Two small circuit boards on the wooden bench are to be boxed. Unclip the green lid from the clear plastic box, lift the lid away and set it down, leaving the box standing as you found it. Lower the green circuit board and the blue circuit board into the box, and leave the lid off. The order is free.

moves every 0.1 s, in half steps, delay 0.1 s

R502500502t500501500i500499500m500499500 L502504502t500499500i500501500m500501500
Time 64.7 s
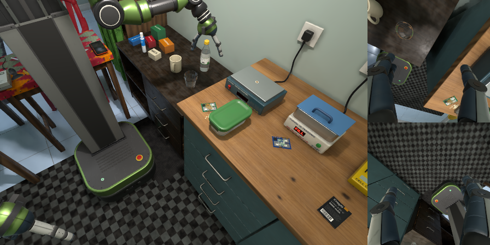C552 R411638272507599492401507511126t500425646i512574647m488574647e351577355 L529638468507600502586495449126t500575645i512426647m488426647e433580441

R520488518494494495500t500505500i500495500m500495500 L503494490502502498500t500497501i500503501m500503501
R552468543487482489500 L509482473507504495500t500489504i500509503m500509503
R580450566479472484500t500504500i500496500m500496500 L514472457509506493500t500496501i500503501m500503501
R591442575478468480500t500503500 L515468449509506491500t500490503i500508502m500508502
R593440577476468480500t500507502i500495501m500495501 L515466447509506491500t500501499i500499499m500499499
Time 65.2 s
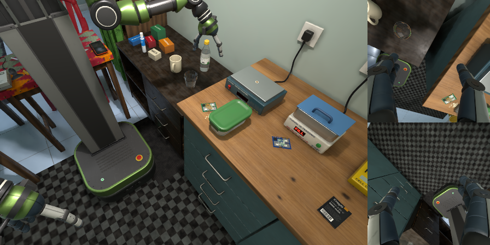C552 R420633279514598485401514499120t500431646i512568647m488568647e349578359 L530634463510599506585494447119t500568648i512432648m488432648e431580440

R591440575476466480500t500502500i500498500m500498500 L513466445509506491500t500493501i500505501m500505501
R591440575476466480500t500508501i500494501m500494501 L513466445511508491500t500504498i500497499m500497499
R589442575478466478500t500498499i500502499m500502499 L511468445511508491500t500496501i500503501m500503501
R591440573478468478500t500506501i500495501m500495501 L512466443509506491500t500508497i500495498m500495498
R589440573478468478500t500496499i500502499m500502499 L512466443509506491500
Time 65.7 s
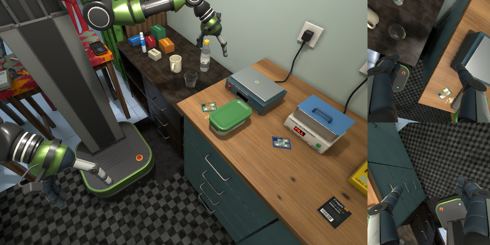C552 R440619294534590474408526471111t500436647i512564647m488564647e348579367 L533626451517598513581494442114t500565648i512434649m488434649e426580439

R591440573476466480500 L512466443509506491500
R591442573476466480500 L511466445509508491500
R593442573476466480500 L513466445509508491500
R591442573478466478500 L513466447511508491500
R573454559469454489500 L513468445511506491500
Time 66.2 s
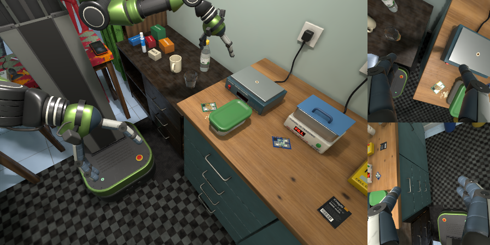C552 R460606310554579469423531445115t500434646i512565647m488565647e349579369 L536618438525595519578493438125t500572645i512430647m488430647e424580439

R543474536453438507500 L513466445511506491500
R517490514437424524500 L513466445509506493500
R504500504430416533500 L513466445509508493500
R502500502430414535500 L513466445509508491500
R502502502430414537500 L515466447509508491500
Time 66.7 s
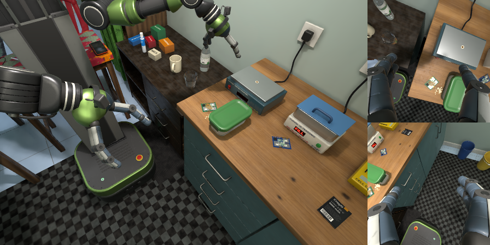C552 R468601315562572469460495408115t500433646i512565647m488565647e356578365 L539610426531591526574493433125t500572645i512429647m488429647e426580440

R502502502430414537500 L515466447509506491500
R502502502430416537500 L513466447511506491500
R500500502428416535500 L513466445511508491500
R502500504428416535500 L513466445511508491500
R502500504428414537500 L513466447509508491500
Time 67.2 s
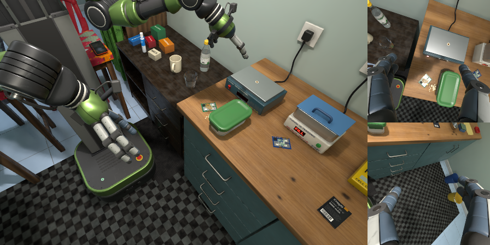C552 R468601315562572470527444422115t500433646i512565647m488565647e366574361 L542602414539586531570494429125t500572645i512429647m488429647e431580439

R502500504428416537500 L513466447509506491500
R502500504428416537500 L513466447509506491500
R502500504428416535500 L513466447511506493500
R500502504428416535500 L513466447511508493500
R500502504428416535500 L513466447511508491500
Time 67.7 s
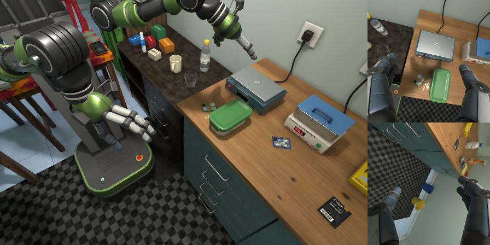C552 R468601315562573471574433492115t500433646i512565647m488565647e371573363 L545594402546581536566495425125t500572645i512429647m488429647e437579436

R500502504426416535500 L513466447511508491500
R500500504426414535500 L513466445509506491500
R500502504426414535500 L513464445509506491500
R500500502426416535500 L513466447509506491500
R500502504426416535500 L511466447511508491500
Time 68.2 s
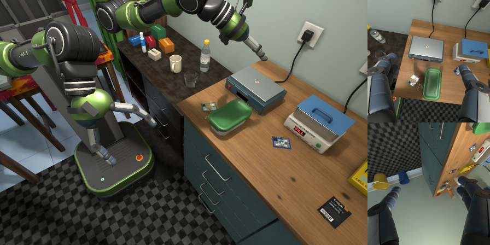C552 R468601315562573472567470569115t500433646i512565647m488565647e367575368 L548586390554575539562497422125t500572645i512429647m488429647e443578430

R500502504426416535500 L513466447511508491500
R518498518444424523500 L510470455509506493500
R546496539469440507500 L509478465507504495500
R573492555493452493500 L508482475504504496500
R586490565505460488500 L508488481504504496500
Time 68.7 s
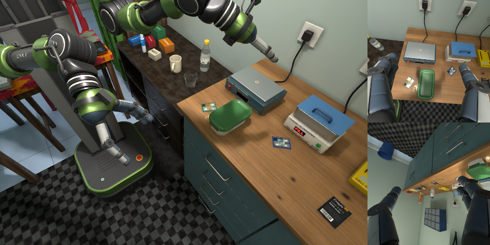C552 R472600319564573477520514597115t500433646i512565647m488565647e358578371 L550579379559569542558499419125t500572645i512429647m488429647e448577423

R588490567509460487500 L505490486
R588490567509460487500
R588490567509460487500
R588490567511460489500
R588490567511460489500
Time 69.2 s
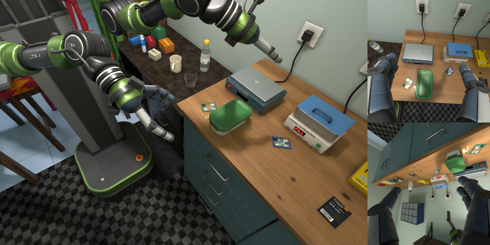C552 R491598333574567502491508599115t500433646i512565647m488565647e366576370 L551577376561567542557500418125t500572645i512429647m488429647e450576421

R590488567511460489500
R590490567511460487500
R590490567511460487500
R590490565511460489500 L502502502
R590488565511462489500
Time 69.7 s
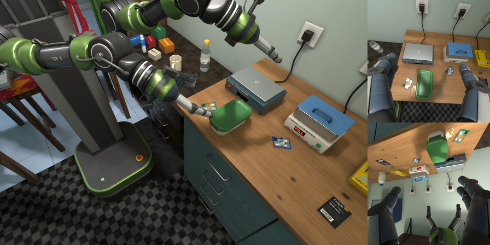C552 R511595348574560529462502592115t500433646i512565647m488565647e378571368 L551577376561567542557500418125t500572645i512429647m488429647e450576421

R579490558509466489500
R562494546507474491500
R537496530505484494500
R519498516
hold
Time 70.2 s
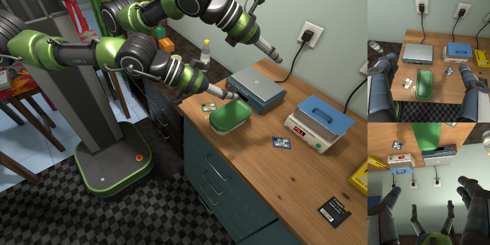C552 R524593358570553547444501583115t500433646i512565647m488565647e392563365 L551577376561567542557500418125t500572645i512429647m488429647e450576421

L500502504
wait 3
R502502504 L502502504
R501504506 L501504506
R503504506500498500500 L503504506
R503504506
L502502504
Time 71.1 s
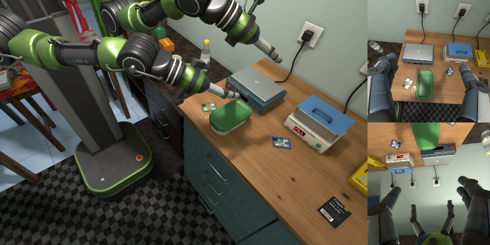C552 R525593359570553548443500582115t500433646i512565647m488565647e392563365 L551577377561567542557500418125t500572645i512429647m488429647e450576421

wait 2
R500504504 L500504504
R500510504e494512499 L502510504e498508498
R500520504e494522499 L502520504e498518498
R502532502e496534500 L502532504e500532498
R502544502e496546500 L502544502e500542498
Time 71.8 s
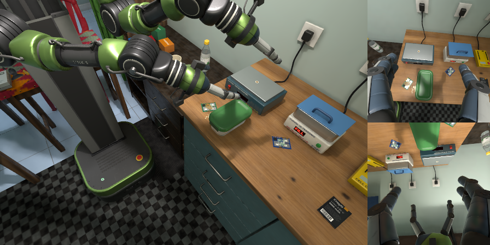C552 R525594359570553548443500582115t500433646i512565647m488565647e393564365 L551578377561567542557500418125t500572645i512429647m488429647e450577422

R502554502e496552500 L500554502e498550498
R502562502e496556500 L500564502e496554500
R502566504e496556500 L500566504e496554502
R502562504e496556500 L502562504e496554500
R502556504e496556500 L502556504e498552498
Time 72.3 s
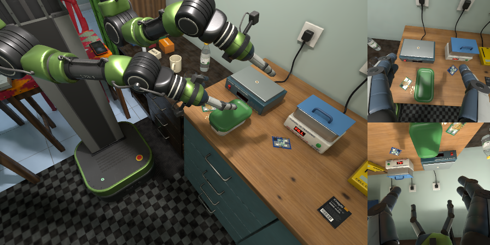C552 R525606359570553548443500582115t500433646i512565647m488565647e393574365 L551590377561567542557500418125t500572645i512429647m488429647e449587422

R502554502e494556499 L502554502e500552498
R500554502e494556499 L502554502e500552498
R500552502e494556499 L500552502e500552498
R500554502e494556499 L500554502e498552498
R502552504e496554500 L500552504e500552498
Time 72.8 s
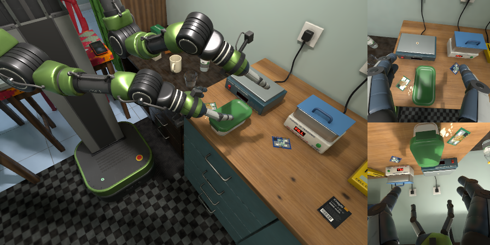C552 R525618359570553548443500582115t500433646i512565647m488565647e393585365 L551602377561567542557500418125t500572645i512429647m488429647e449599422

R502556504e496554500 L502554504e498552498
R502552504e496554500 L502552504e500552498
R502554502e496554500 L502554502e500552498
R502554502e496554500 L500554502e498552498
R500554502e496554500 L500554502e498552498
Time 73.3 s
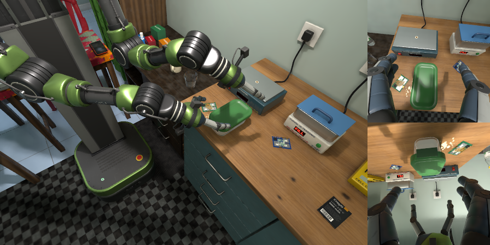C552 R525629359570553548443500582115t500433646i512565647m488565647e393597365 L551613377561567542557500418125t500572645i512429647m488429647e449610422

R500554502e496554500 L500554502e498552498
R500552502e496554500 L502552504e500552498
R502552502e496554500 L502552504e500552498
R502552504e496554500 L502552504e500552498
R502552504e496554500 L500552502e500552498
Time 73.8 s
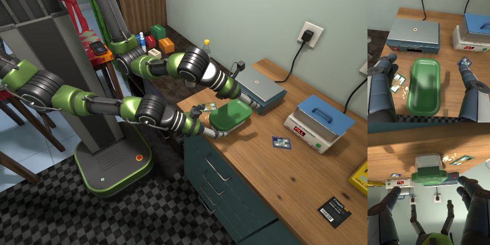C552 R525640359570553548443500582115t500433646i512565647m488565647e393608365 L551624377561567542557500418125t500572645i512429647m488429647e449621422

R502554504e496554500 L500554502e500552498
R500552502e496556500 L500550502e500552498
R500544502e496556500 L502544502e502550496
R502532502e496546500 L502532502e503542494
R502520502e496530500 L502520502e502526496
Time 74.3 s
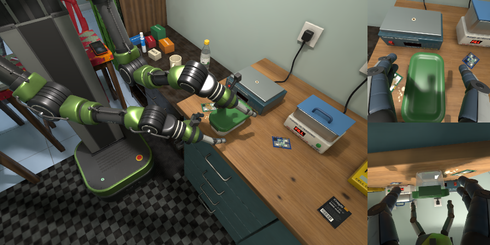C552 R525651359570553548443500582115t500433646i512565647m488565647e392619365 L551635377561567542557500418125t500572645i512429647m488429647e449633422

hold
hold
L500504504
hold
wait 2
R516508518t500504500i500495500m500495500 L503520508t500495500i500505500m500505500
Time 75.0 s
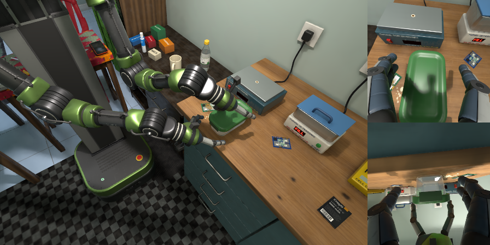C552 R525653359570553548443500582115t500433646i512565647m488565647e393623365 L551637377561567542557500418125t500572645i512429647m488429647e450636421

R533514529 L505534513500498500500
R542514538t500504500i500495500m500495500 L509544515t500496500i500504500m500504500
R543512534t500504500i500496500m500496500 L509540511t500494502i500504501m500504501
R541508532t500502500i500498500m500498500 L509536509t500499500i500499500m500499500
R537506528t500510501i500492501m500492501 L509532509i500500499m500500499
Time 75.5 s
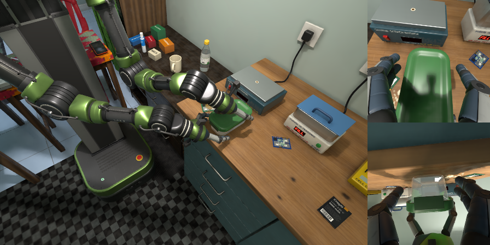C552 R532655365570553549443500582103t500439646i512559647m488559647e398619366 L552643379561567543558500418112t500565646i512436647m488436647e449636423

R524506520t500502500i500498500m500498500 Li500499499m500499499
R513504511t500508501i500493501m500493501 L503512506
Rt500497499i500503500m500503500
Rt500501499i500498499m500498499
Ri500499499m500499499
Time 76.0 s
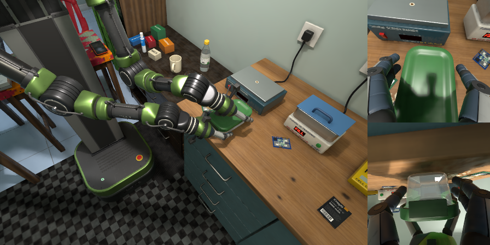C552 R536656367570553548443500582093t500444646i512555647m488555647e403614367 L553647379561567543558500418114t500566646i512435646m488435646e448637424

Rt500510500i500491500m500491500
Rt500503500i500498500m500498500
Rt500502500i500497500m500497500 Lt500496500i500505500m500505500
Rt500508500i500490500m500490500 Lt500488500i500512500m500512500
Rt500511500i500488500m500488500 Lt500488500i500512500m500512500
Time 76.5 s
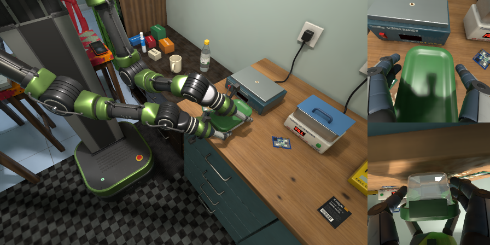C552 R536656367570553548443500582083t500450646i512549647m488549647e403614367 L553647379561567543558500418109t500563646i512438647m488438647e448637424

Rt500511500i500488500m500488500 Lt500489500i500512500m500512500
Rt500503500i500498500m500497500 Lt500499500i500501500m500501500
Rt500514498i500491499m500489499 Lt500490501i500507501m500508501
Rt500525496i500483498m500481498 Lt500478500i500515501m500516501
Rt500528495i500479497m500478497 Lt500469498i500523500m500523500
Rt500528494i500477496m500476496
Lt500470497i500524499m500525499
Lt500471498i500525499
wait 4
R502502500
hold
hold
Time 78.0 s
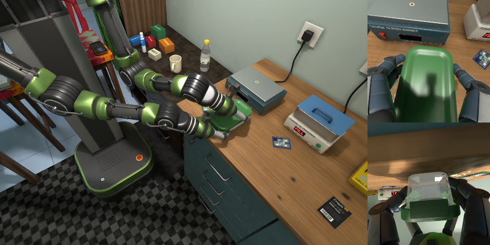C552 R536656367570553549443500582070t500456645i512543647m488544647e403614367 L553647379561567543558500418091t500554645i512446646m488446646e448637424

hold
L502496502
L502492502
L502486502
L500480504
L500464504
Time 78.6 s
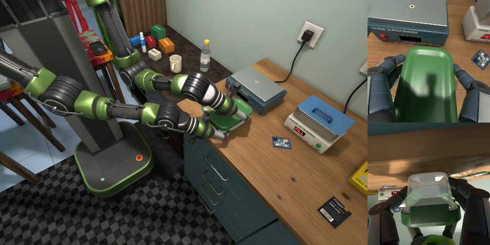C552 R536656367570553549443500582070t500456645i512543647m488544647e403614367 L553645379561567543558500418091t500554645i512446646m488446646e448637424

L500448504
L502434502
L502432502
L500452502
hold
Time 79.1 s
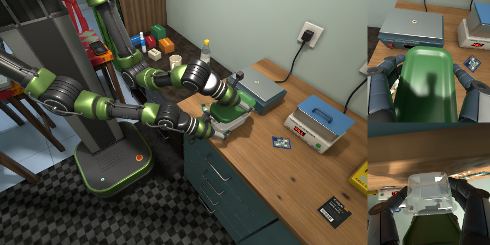C552 R536656367570553548443500582070t500456645i512543647m488544647e403614367 L553633379561567543558500418091t500554645i512446646m488446646e451635421

hold
hold
hold
Rt500514499i500488499m500488499 L526502464500516500500
Rt500501500i500500501m500500501 L547502426500532500500
Rt500499500i500502500m500502500 L566500398500544500500
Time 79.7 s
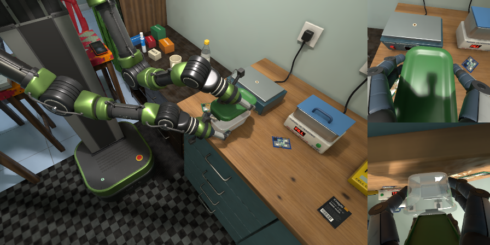C552 R536656367570553548443500582071t500456645i512543647m488544647e403614367 L554631378561567542556500417091t500554645i512446646m488446646e453635420

Rt500498500i500502500m500502500 L569500390500548500500
Rt500497500i500503500m500503500 L571500390498550500500
R498500500t500492500i500507500m500507500 L571500390498550500500
R483496488t500484500i500515500m500515500 L571502390498550500500
R464492476t500485500i500515499m500514499 L571502390498550500500
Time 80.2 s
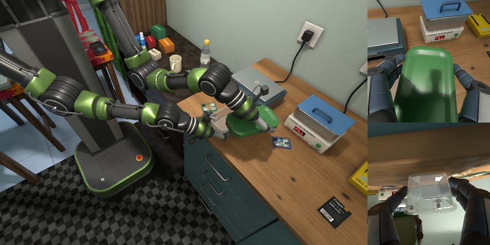C552 R536656367570553548443500582081t500451645i512548647m488549647e403614367 L569631354572567519525501403091t500554645i512446646m488446646e464629411

R449490467t500490500m500509499 L569506392498550500500
R439486462 L568512396498550500500
R434478455i500502500 L561534405498550500500
R430470455 L556560419498550500500
R440470460 L544590436498550500500
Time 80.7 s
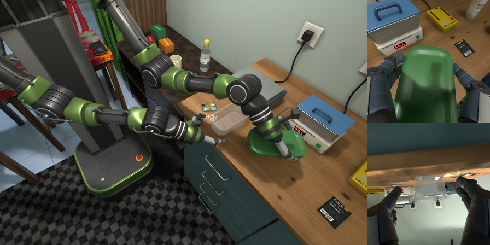C552 R525653359570553548443500582110t500436645i512562646m488562646e393623365 L584633330574567493489501401091t500554645i512446646m488446646e478618403

R454476473 L535608451498548500500
R475488486 L523602470498536500500
R490496495 L515584485498522500500
L506556497
L504534500
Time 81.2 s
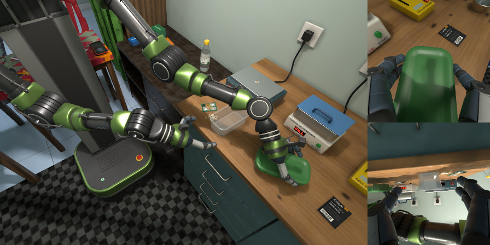C552 R516648353570553548443500582110t500436645i512563647m488563646e385627364 L590653319569567471461501408091t500554645i512446646m488446646e489608400

hold
L502508502
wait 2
L500502502
Lt500478499i500518500m500518500
Lt500492501i500506501m500506501
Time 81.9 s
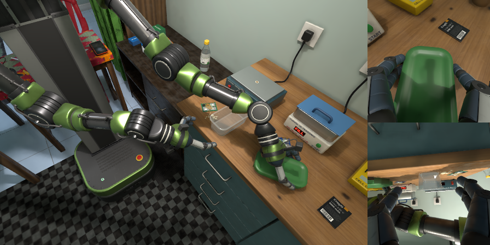C552 R516648353570553548443500582110t500436645i512563647m488563646e385627364 L591657319568567470459500409091t500554645i512446646m488446646e490606400

Lt500501500i500499500m500499500
Lt500502500i500498500m500498500
Lt500503500i500497500m500497500
Lt500504500i500496500m500496500
Lt500512500i500489500m500489500
Lt500511500i500490500
hold
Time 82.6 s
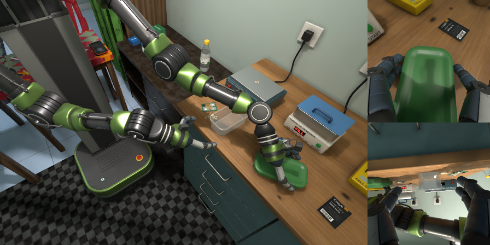C552 R516648353570553548443500582110t500436645i512563647m488563646e385627364 L591657319568567470459500409106t500562645i512439647m488439647e490606400

hold
L502494502
L501460506500504500500
L503420514502508502500t500494500i500505500m500504500
L504398541508516503500t500487500i500512500m500512500
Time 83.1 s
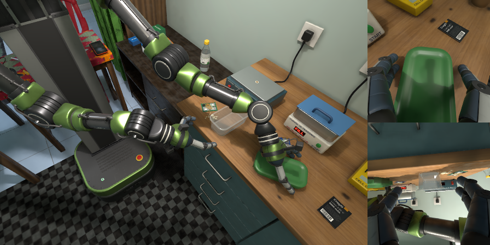C552 R516648353570553548443500582110t500436645i512563647m488563646e385627364 L591655319568567469459500409120t500569645i512432646m488432647e490607400

L506396565514526503500t500487500i500512500m500512500
L508404583520534504500t500487500i500512500m500512500
L510410583524542502500t500487500i500512500m500512500
L508438561539556490500t500487500i500512500m500512500
L505468533555572473500t500494500i500512500m500512500
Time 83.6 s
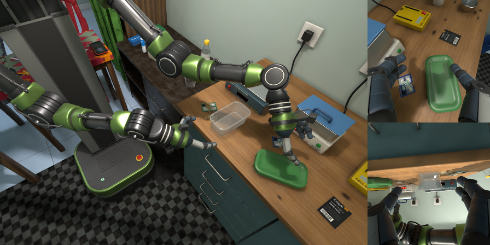C552 R516648353570553548443500582110t500436645i512563647m488563646e385627364 L591633331560571464442509419085t500551645i512449647m488449647e494606406

L503492510566586460500t500495500i500505500m500505500
L502500502571590457500t500496500i500505500m500505500
L500502502573590455500t500493500i500504500m500504500
L498502502573590455500t500498500i500503500m500503500
L500502502573590455500t500493500i500505500m500505500
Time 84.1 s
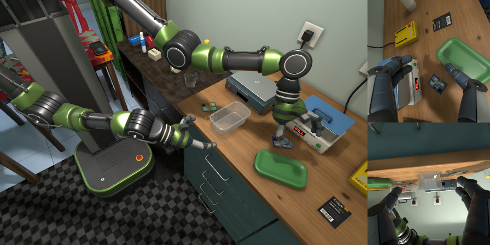C552 R516648353570553548443500582110t500436645i512563647m488563646e385627364 L592629334558572462418554479064t500540645i512460647m488460647e501594401

L500500502573590455500t500501500i500500501m500501500
L500500502573590455500i500499500m500499500
L500502502573590455500
L500502502571590453500
L500502502571590453500
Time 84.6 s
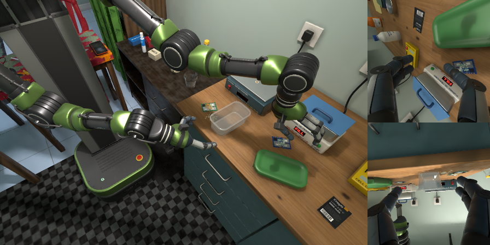C552 R516648353570553548443500582110t500436645i512563647m488563646e385627364 L592629335557573462455566561061t500539645i512461647m488462647e499591394

L500502502571590453500
L500502502571590453500
L500502502571590451500
L500502502571590451500
L500504502571590451500
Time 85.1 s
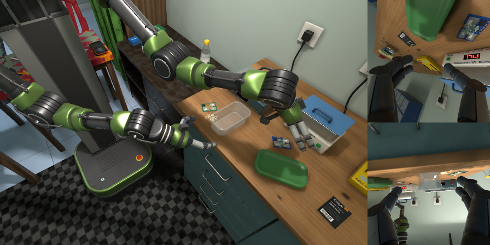C552 R516648353570553548443500582110t500436645i512563647m488563646e385627364 L592629334556574462529525592062t500540645i512461647m488461647e490601393

L500504502571590453500
L500502502569590452500
L500502504567586456500
L501508514553568475500
L504516522538546500500
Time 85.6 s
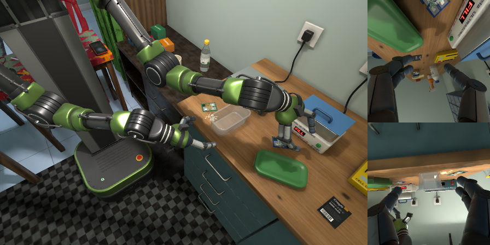C552 R516648353570553548443500582110t500436645i512563647m488563646e385627364 L592629334556574463580465549062t500540645i512461647m488461647e481613399

L507520529530530519500
L507520529528524525500
L507522531528522527500
L505522531528520527500
L505522531527520529500
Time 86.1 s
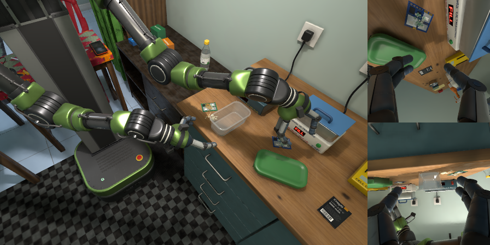C552 R516648353570553548443500582110t500436645i512563647m488563646e385627364 L593633339540587470592464516062t500540645i512461647m488461647e486611401

L507520529527520529500
L507522529527522529500
L507522529527522529500
L505522529527522529500
L505520527526520527500
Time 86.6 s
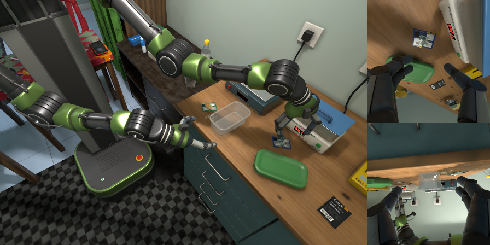C552 R516648353570553548443500582110t500436645i512563647m488563646e385627364 L593638345519597484598481497062t500540645i512461647m488461647e495601400

L504518522522516522500
L504514518515512515500
L503508512509506509500
hold
hold
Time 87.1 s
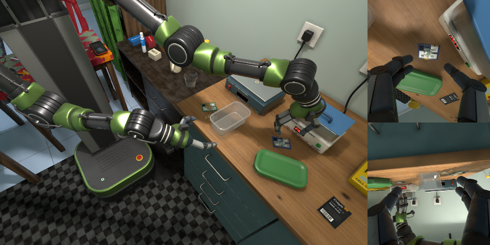C552 R516648353570553548443500582110t500436645i512563647m488563646e385627364 L594641350500600500598500483062t500540645i512461647m488461647e502589398

hold
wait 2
R502506504 L500506502
R502520502e498518498 L500520502e496522498
R500538502e498536498 L502538502e496540498
R500552502e498552498 L502552502e498554498
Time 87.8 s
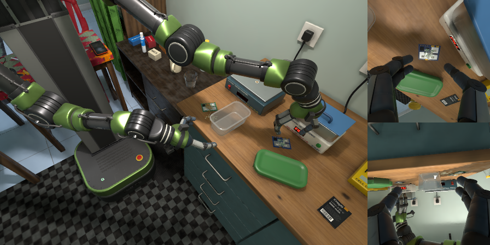C552 R516649353570553548443500582110t500436645i512563647m488563646e385627364 L593642350500600500598500483062t500540645i512461647m488461647e502589397

R500552502e498554498 L502552502e498556498
R502542504e500544498 L502542502e498546498
L502526502
R502510502
hold
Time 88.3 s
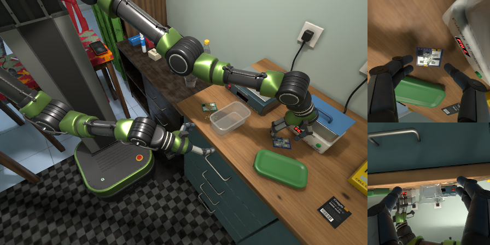C552 R516658353570553548443500582110t500436645i512563647m488563646e385637364 L593652350500600500598500483062t500540645i512461647m488461647e502599397

R500504502
hold
hold
L500516504
L499528506
L499534506
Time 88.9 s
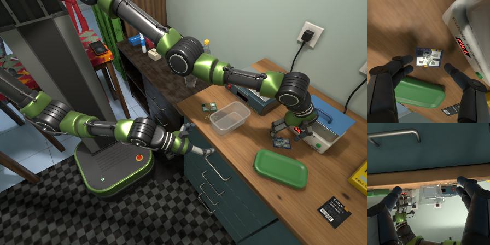C552 R516658353570553548443500582110t500436645i512563647m488563646e385637364 L594652350500600500598500483062t500540645i512461647m488461647e503599397

L502530504
L502526504
L502522502
L502514502
hold
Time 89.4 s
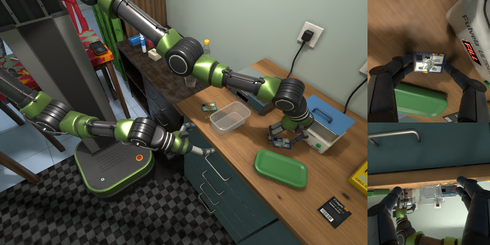C552 R516658353570553548443500582110t500436645i512563647m488563646e385637364 L593658351500600500598500483062t500540645i512461647m488461647e502599398

hold
L502506502
Lt500496500i500504500m500504500
L502508502t500495500i500505500m500505500
Lt500495500
Lt500495500i500505500m500505500
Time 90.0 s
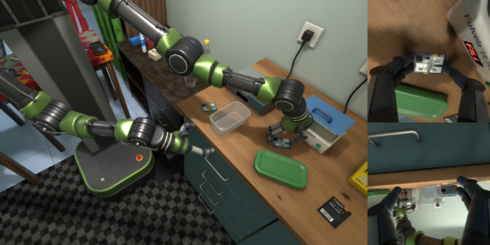C552 R516658353570553548443500582110t500436645i512563647m488563646e385637364 L593659351499600500598501483057t500536645i512463647m488463646e503599398

Lt500495500i500505500m500505500
Lt500495500i500505500m500505500
Lt500495500i500505500m500505500
Lt500495500i500505500m500505500
Lt500495500i500501500m500501500
Lt500497500i500502500m500502500
Lt500491498i500508499m500508499
L500508502t500484495i500513497m500513497
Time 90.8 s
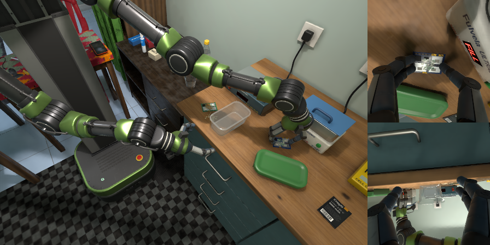C552 R516658353570553548443500582110t500436645i512563647m488563646e385637364 L594659351500600500598500483047t500530645i512466647m488466647e503599398

Lt500482494i500515497m500515497
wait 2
L498488504498498500500
L495466506498494498500
L483428512498482498500
L464402521496470498500
L441406532494458499500
L420428542494454499500
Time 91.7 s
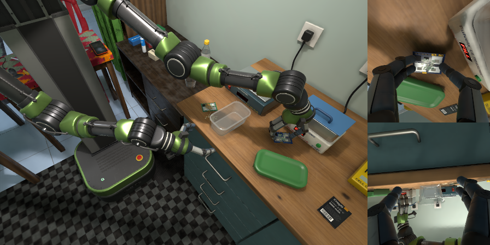C552 R516658353570553548443500582110t500436645i512563647m488563646e385637364 L591649352501600499600499491047t500530645i512466647m488466647e500604399

L403458551494452501500
L390480556496452502500
L382494561496452502500
L379502563496452502500
L379504563494452501500
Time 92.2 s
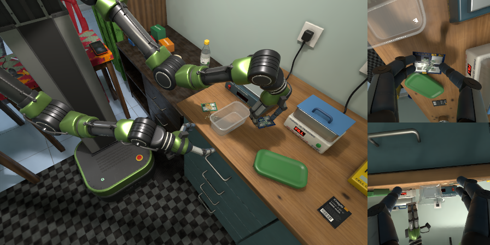C552 R516658353570553548443500582110t500436645i512563647m488563646e385637364 L570638362504600495597498526047t500530645i512466647m488466647e487622403

L384504559494452501500
L403504551496460502500
L430504537498470502500
L462504522
L483502510
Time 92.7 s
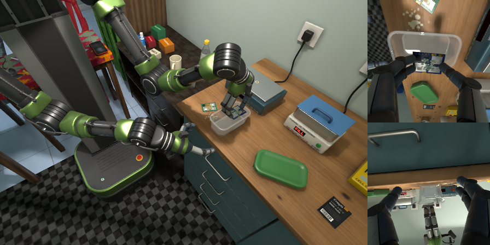C552 R516658353570553548443500582110t500436645i512563647m488563646e385637364 L548638373507599492584499555047t500530645i512466647m488466647e473634409

L495502506
hold
L502502502502500502500
L502502502
hold
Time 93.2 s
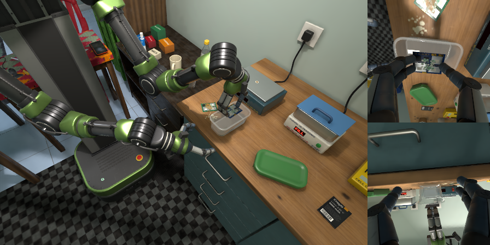C552 R516658353570553548443500582110t500436645i512563647m488563646e385637364 L545638375506600492582500557047t500530645i512466647m488466647e472635410

L500506502
L498528502500502502500
L498556502502504502500
L498576502504504502500
L500580502506502503500
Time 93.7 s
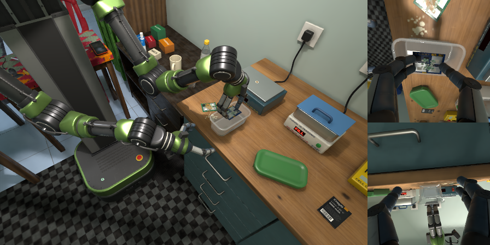C552 R516658353570553548443500582110t500436645i512563647m488563646e385637364 L545642374504600493583500556047t500530645i512466647m488466647e471636410

L500570502504500502500
L502556502
L502538502
L502524502
L502512502
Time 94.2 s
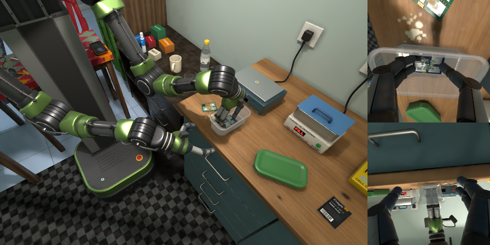C552 R516658353570553548443500582110t500436645i512563647m488563646e385637364 L545656374503600496583500556047t500530645i512466647m488466647e467638413

L500506502
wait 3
Lt500483495
Lt500488497i500511498m500511498
Lt500499499i500504499m500504499
Lt500507500i500499500m500498500
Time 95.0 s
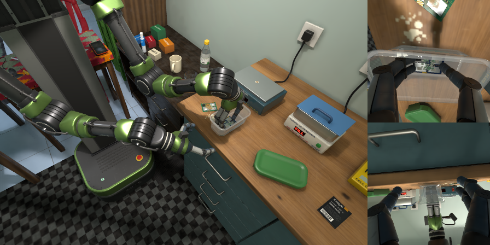C552 R516658353570553548443500582110t500436645i512563647m488563646e385637364 L545657374503600496583500556047t500530645i512466647m488466647e466639413

Lt500508500i500498500
Li500497500m500497500
hold
Lt500501500
L502496502
L502464504498500500500
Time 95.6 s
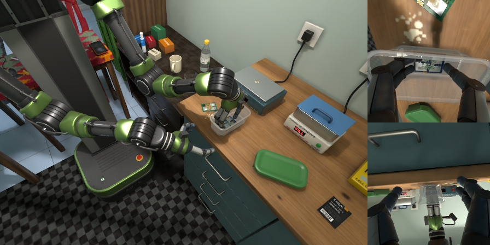C552 R516658353570553548443500582110t500436645i512563647m488563646e385637364 L545657374503600496583500556056t500538645i512464647m488464647e466639413

L499428506496500498500
L495400512496504498500
L486396523496510498500t500503500i500497500m500497500
L472426541500524500500
L456464562504536500500
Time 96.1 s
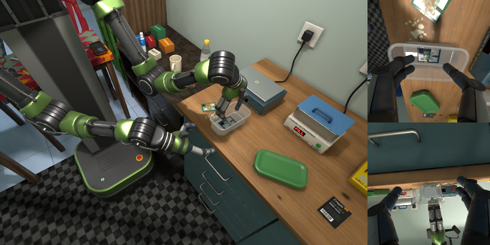C552 R516658353570553548443500582110t500436645i512563647m488563646e385637364 L544642376504600493584500554058t500538645i512464647m488464647e470636411

L447500573508544503500
L444520579508546503500
L446550575508544505500
L451574570508540503500
L463576555506532503500
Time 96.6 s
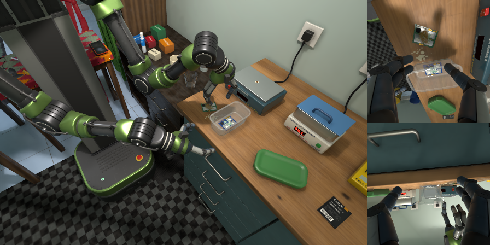C552 R516658353570553548443500582110t500436645i512563647m488563646e385637364 L533641390502600497596499527062t500540645i512462647m488461646e461643421

L474562538504522502500
L486538521
hold
hold
hold
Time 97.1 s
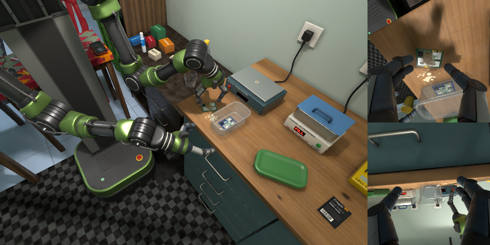C552 R516658353570553548443500582110t500436645i512563647m488563646e385637364 L528652398500600500599500511062t500540645i512461647m488461646e449647429

L500516504
L500530504500502500500
L499536506
L502534504
L502526504
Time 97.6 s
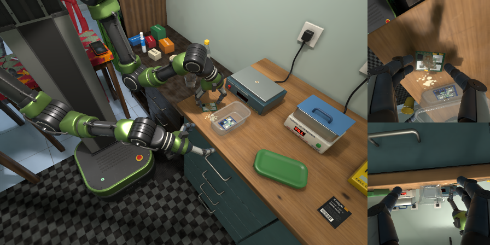C552 R516658353570553548443500582110t500436645i512563647m488563646e385637364 L528656398500600500599500510062t500540645i512461647m488461646e447648430

L502522502
L500514502
L500510502
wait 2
Lt500495500i500505500m500505500
hold
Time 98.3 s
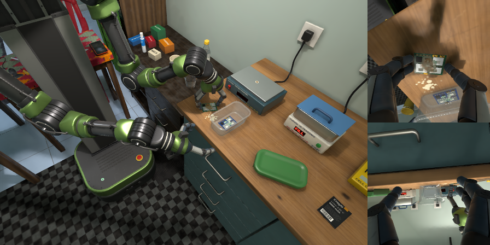C552 R516658353570553548443500582110t500436645i512563647m488563646e385637364 L528659398499600500599501510062t500540645i512462646m488462646e446648431

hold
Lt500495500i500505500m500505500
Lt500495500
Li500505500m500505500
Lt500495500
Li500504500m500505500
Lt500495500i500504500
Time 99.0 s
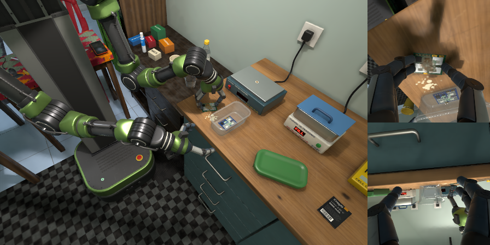C552 R516658353570553548443500582110t500436645i512563647m488563646e385637364 L528659398500600500599500510050t500533645i512466646m488467646e446648431

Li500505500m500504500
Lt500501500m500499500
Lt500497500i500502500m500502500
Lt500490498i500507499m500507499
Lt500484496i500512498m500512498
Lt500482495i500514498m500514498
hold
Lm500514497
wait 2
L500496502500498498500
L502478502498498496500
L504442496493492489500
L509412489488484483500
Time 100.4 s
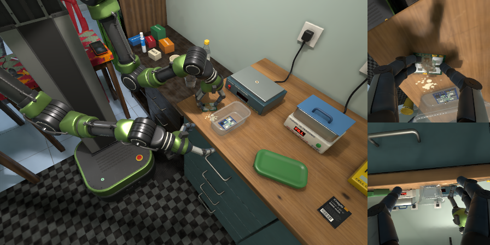C552 R516658353570553548443500582110t500436645i512563647m488563646e385637364 L528658398500600500599500511047t500531645i512467647m488467646e446648431

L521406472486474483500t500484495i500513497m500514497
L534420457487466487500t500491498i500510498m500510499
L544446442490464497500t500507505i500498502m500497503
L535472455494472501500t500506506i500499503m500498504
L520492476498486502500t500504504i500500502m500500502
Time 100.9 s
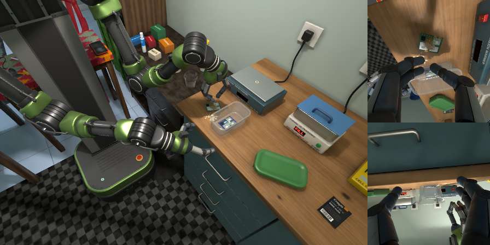C552 R516658353570553548443500582110t500436645i512563647m488563646e385637364 L533640391511599492595492530012t500512641i512483644m488484644e456645424

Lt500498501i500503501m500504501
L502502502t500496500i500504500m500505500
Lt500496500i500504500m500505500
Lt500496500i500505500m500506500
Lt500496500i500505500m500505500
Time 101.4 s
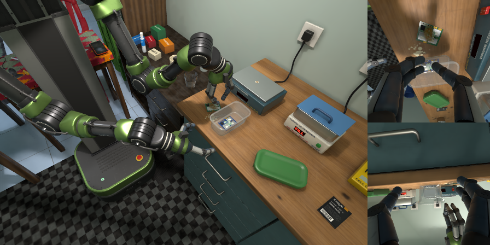C552 R516658353570553548443500582110t500436645i512563647m488563646e385637364 L536639387511599492593493536012t500514645i512485646m488485647e460643421

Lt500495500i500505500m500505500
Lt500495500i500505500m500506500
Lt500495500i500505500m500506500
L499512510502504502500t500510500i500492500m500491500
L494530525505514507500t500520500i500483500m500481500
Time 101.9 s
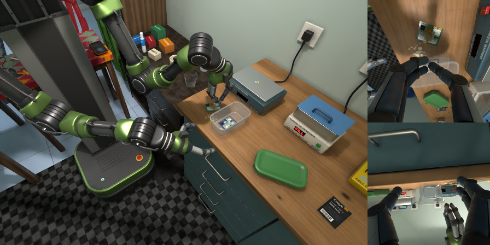C552 R516658353570553548443500582110t500436645i512563647m488563646e385637364 L536639387511599492593493536000t500507645i512492647m488493647e460643421

L490550539511522511500t500523500i500479500m500475500
L489560549511526513500t500524500i500476500m500477500
L490560545511526511500m500483500
L490548537507522509500
L494534525505514507500
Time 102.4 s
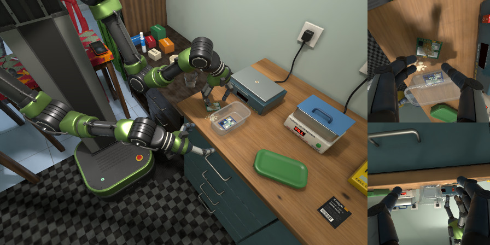C552 R516658353570553548443500582110t500436645i512563647m488563646e385637364 L533648395503600498598498522055t500537646i512465647m488465647e455646426

L496518516
hold
hold
hold
L500514504500502500500
L499526506
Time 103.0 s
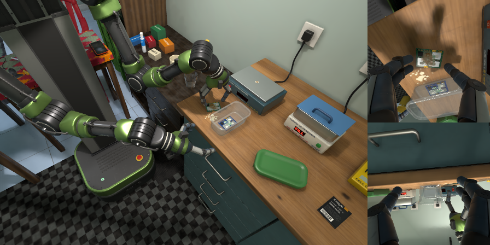C552 R516658353570553548443500582110t500436645i512563647m488563646e385637364 L532652398500600500599500515062t500540646i512461647m488461647e453647428

L499534506
L501532506
L502528504
L502522502
L500514502
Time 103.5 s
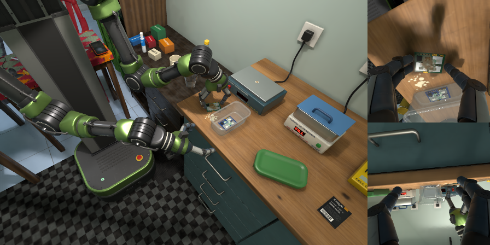C552 R516658353570553548443500582110t500436645i512563647m488563646e385637364 L532658398500600500599500514062t500540646i512461647m488461647e450647430

L500508502
Lt500496500i500504500m500504500
Lt500495500i500505500m500505500
Lt500495500
Lt500495500i500505500m500505500
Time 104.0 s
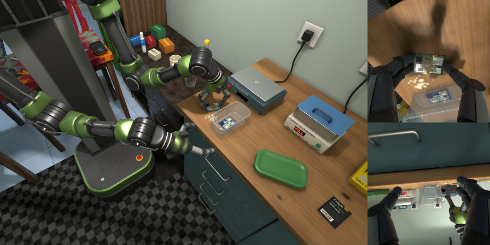C552 R516658353570553548443500582110t500436645i512563647m488563646e385637364 L532659398500600500599500514058t500537646i512463647m488462647e450647430

Lt500495500i500505500m500505500
Lt500495500i500505500m500505500
Lt500495500i500505500m500505500
Lt500495500i500501500m500505500
Lt500501500m500505500
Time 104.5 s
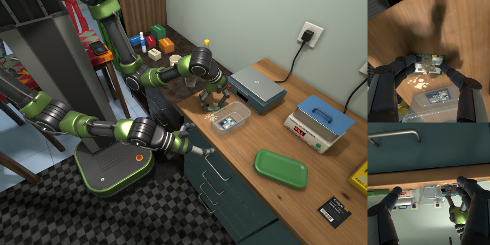C552 R516658353570553548443500582110t500436645i512563647m488563646e385637364 L532659398500600500599500515048t500531646i512467647m488466647e450648430

Lt500501500m500505500
Lt500495499i500503500m500503500
Lt500492498i500505499m500504499
Lm500505499
Lt500492498i500506499m500506499
Lt500491498i500507499m500507499
Lt500490498i500508499m500508499
Lt500489498
hold
Lt500487497i500510498m500510498
hold
Lt500485496i500511498m500511498
hold
Lt500484496i500513498m500513498
Lt500483495
Lt500482495i500514497m500514497
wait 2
L500500502
L500492502
L500482502
L500470502
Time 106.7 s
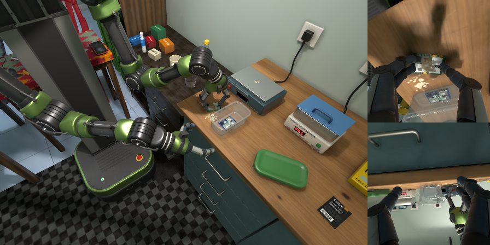C552 R516658353570553548443500582110t500436645i512563647m488563646e385637364 L532658398500600500599500514047t500530645i512467647m488467647e450647430

L502442502498496500500
L504414498498492500500
L514408481496482498500
L524422458494472497500
L534452437492464497500
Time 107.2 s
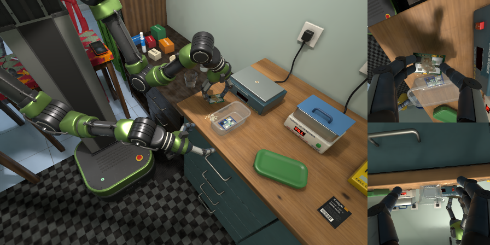C552 R516658353570553548443500582110t500436645i512563647m488563646e385637364 L534643396501600499598499521047t500530645i512467647m488467647e457645425

L542478424492460497500
L544494418492458497500
L544500420492460497500
L537500433492468497500
L527502452494476497500
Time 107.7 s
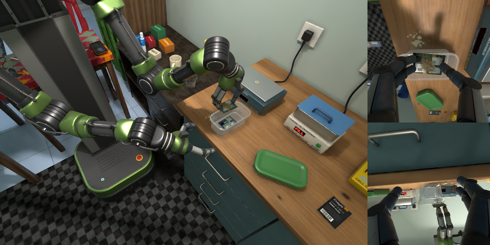C552 R516658353570553548443500582110t500436645i512563647m488563646e385637364 L542638379504600494587499549047t500530645i512467647m488467647e469638414

L516502475
L507502491498494500500
hold
hold
hold
L500528504502500500500
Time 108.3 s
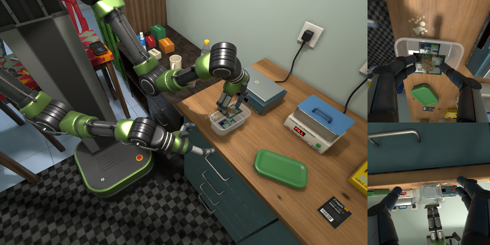C552 R516658353570553548443500582110t500436645i512563647m488563646e385637364 L545638374505600492583500556047t500530645i512467647m488467647e472635410

L497552506504500502500
L497572506
L500574504504500502500
L502568502504500502500
L502556502
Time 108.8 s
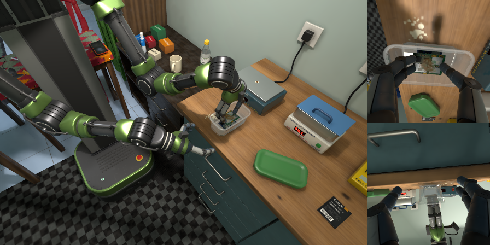C552 R516658353570553548443500582110t500436645i512563647m488563646e385637364 L545650375504600495583500556047t500530645i512467647m488467647e468637412

L502540502
L500526502
hold
hold
hold
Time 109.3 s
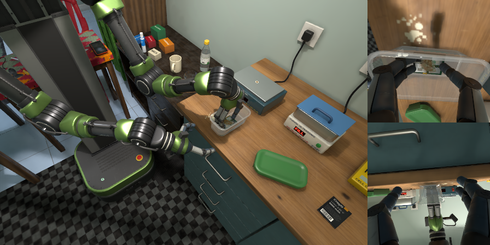C552 R516658353570553548443500582110t500436645i512563647m488563646e385637364 L545656375503600496583500556047t500530645i512467647m488467647e466639413

hold
Lt500487497i500511498m500511498
Lt500498499i500503499m500503499
Lt500506500i500498500m500498500
Lt500507500i500497500m500497500
Lt500507500
Lt500503500
hold
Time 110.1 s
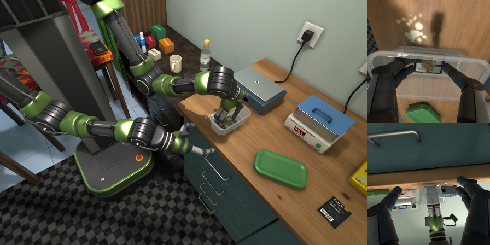C552 R516658353570553548443500582110t500436645i512563647m488563646e385637364 L545656375503600496583500556055t500536645i512465646m488465647e466639413

L502496502
L500468504498500500500
L500432504496500498500
L495402506493500493500
L491394509489500489500t500504500i500495500m500495500
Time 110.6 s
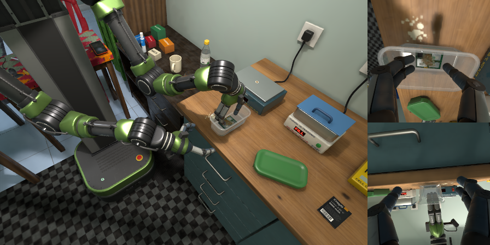C552 R516658353570553548443500582110t500436645i512563647m488563646e385637364 L545649375504600494583500556056t500537645i512464646m488464647e467638413

L480412516484500478500t500512500i500487500m500487500
L472438521481500470500t500516500i500484500m500484500
L466458523479500464500
L463466525477500464500
L463470525478500462500
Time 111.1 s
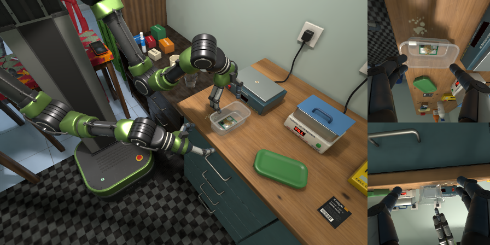C552 R516658353570553548443500582110t500436645i512563647m488563646e385637364 L540633378524595482582490556087t500553645i512449647m488449647e464640415

L463472525477500464500
L470476519483500468500
L479482514486500477500
L489490509
L495498506
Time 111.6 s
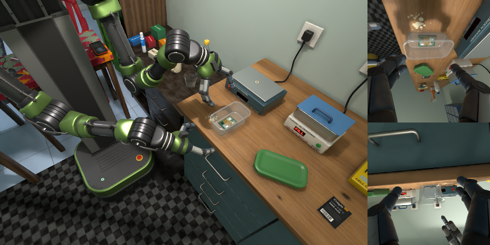C552 R516658353570553548443500582110t500436645i512563647m488563646e385637364 L534626381545584470578479559089t500554645i512448647m488448647e450647424

hold
hold
hold
hold
hold
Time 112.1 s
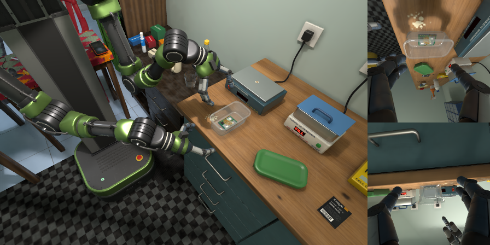C552 R516658353570553548443500582110t500436645i512563647m488563646e385637364 L533626381546583469578479559089t500554645i512448647m488448647e449647425

hold
hold
hold
hold
hold
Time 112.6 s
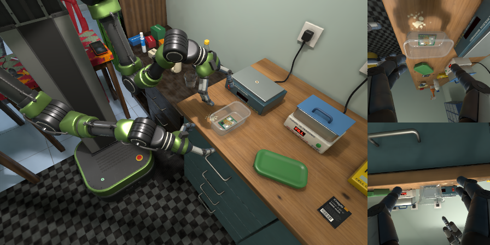C552 R516658353570553548443500582110t500436645i512563647m488563646e385637364 L533626381546583469578479559089t500554645i512448647m488448647e449647425

done
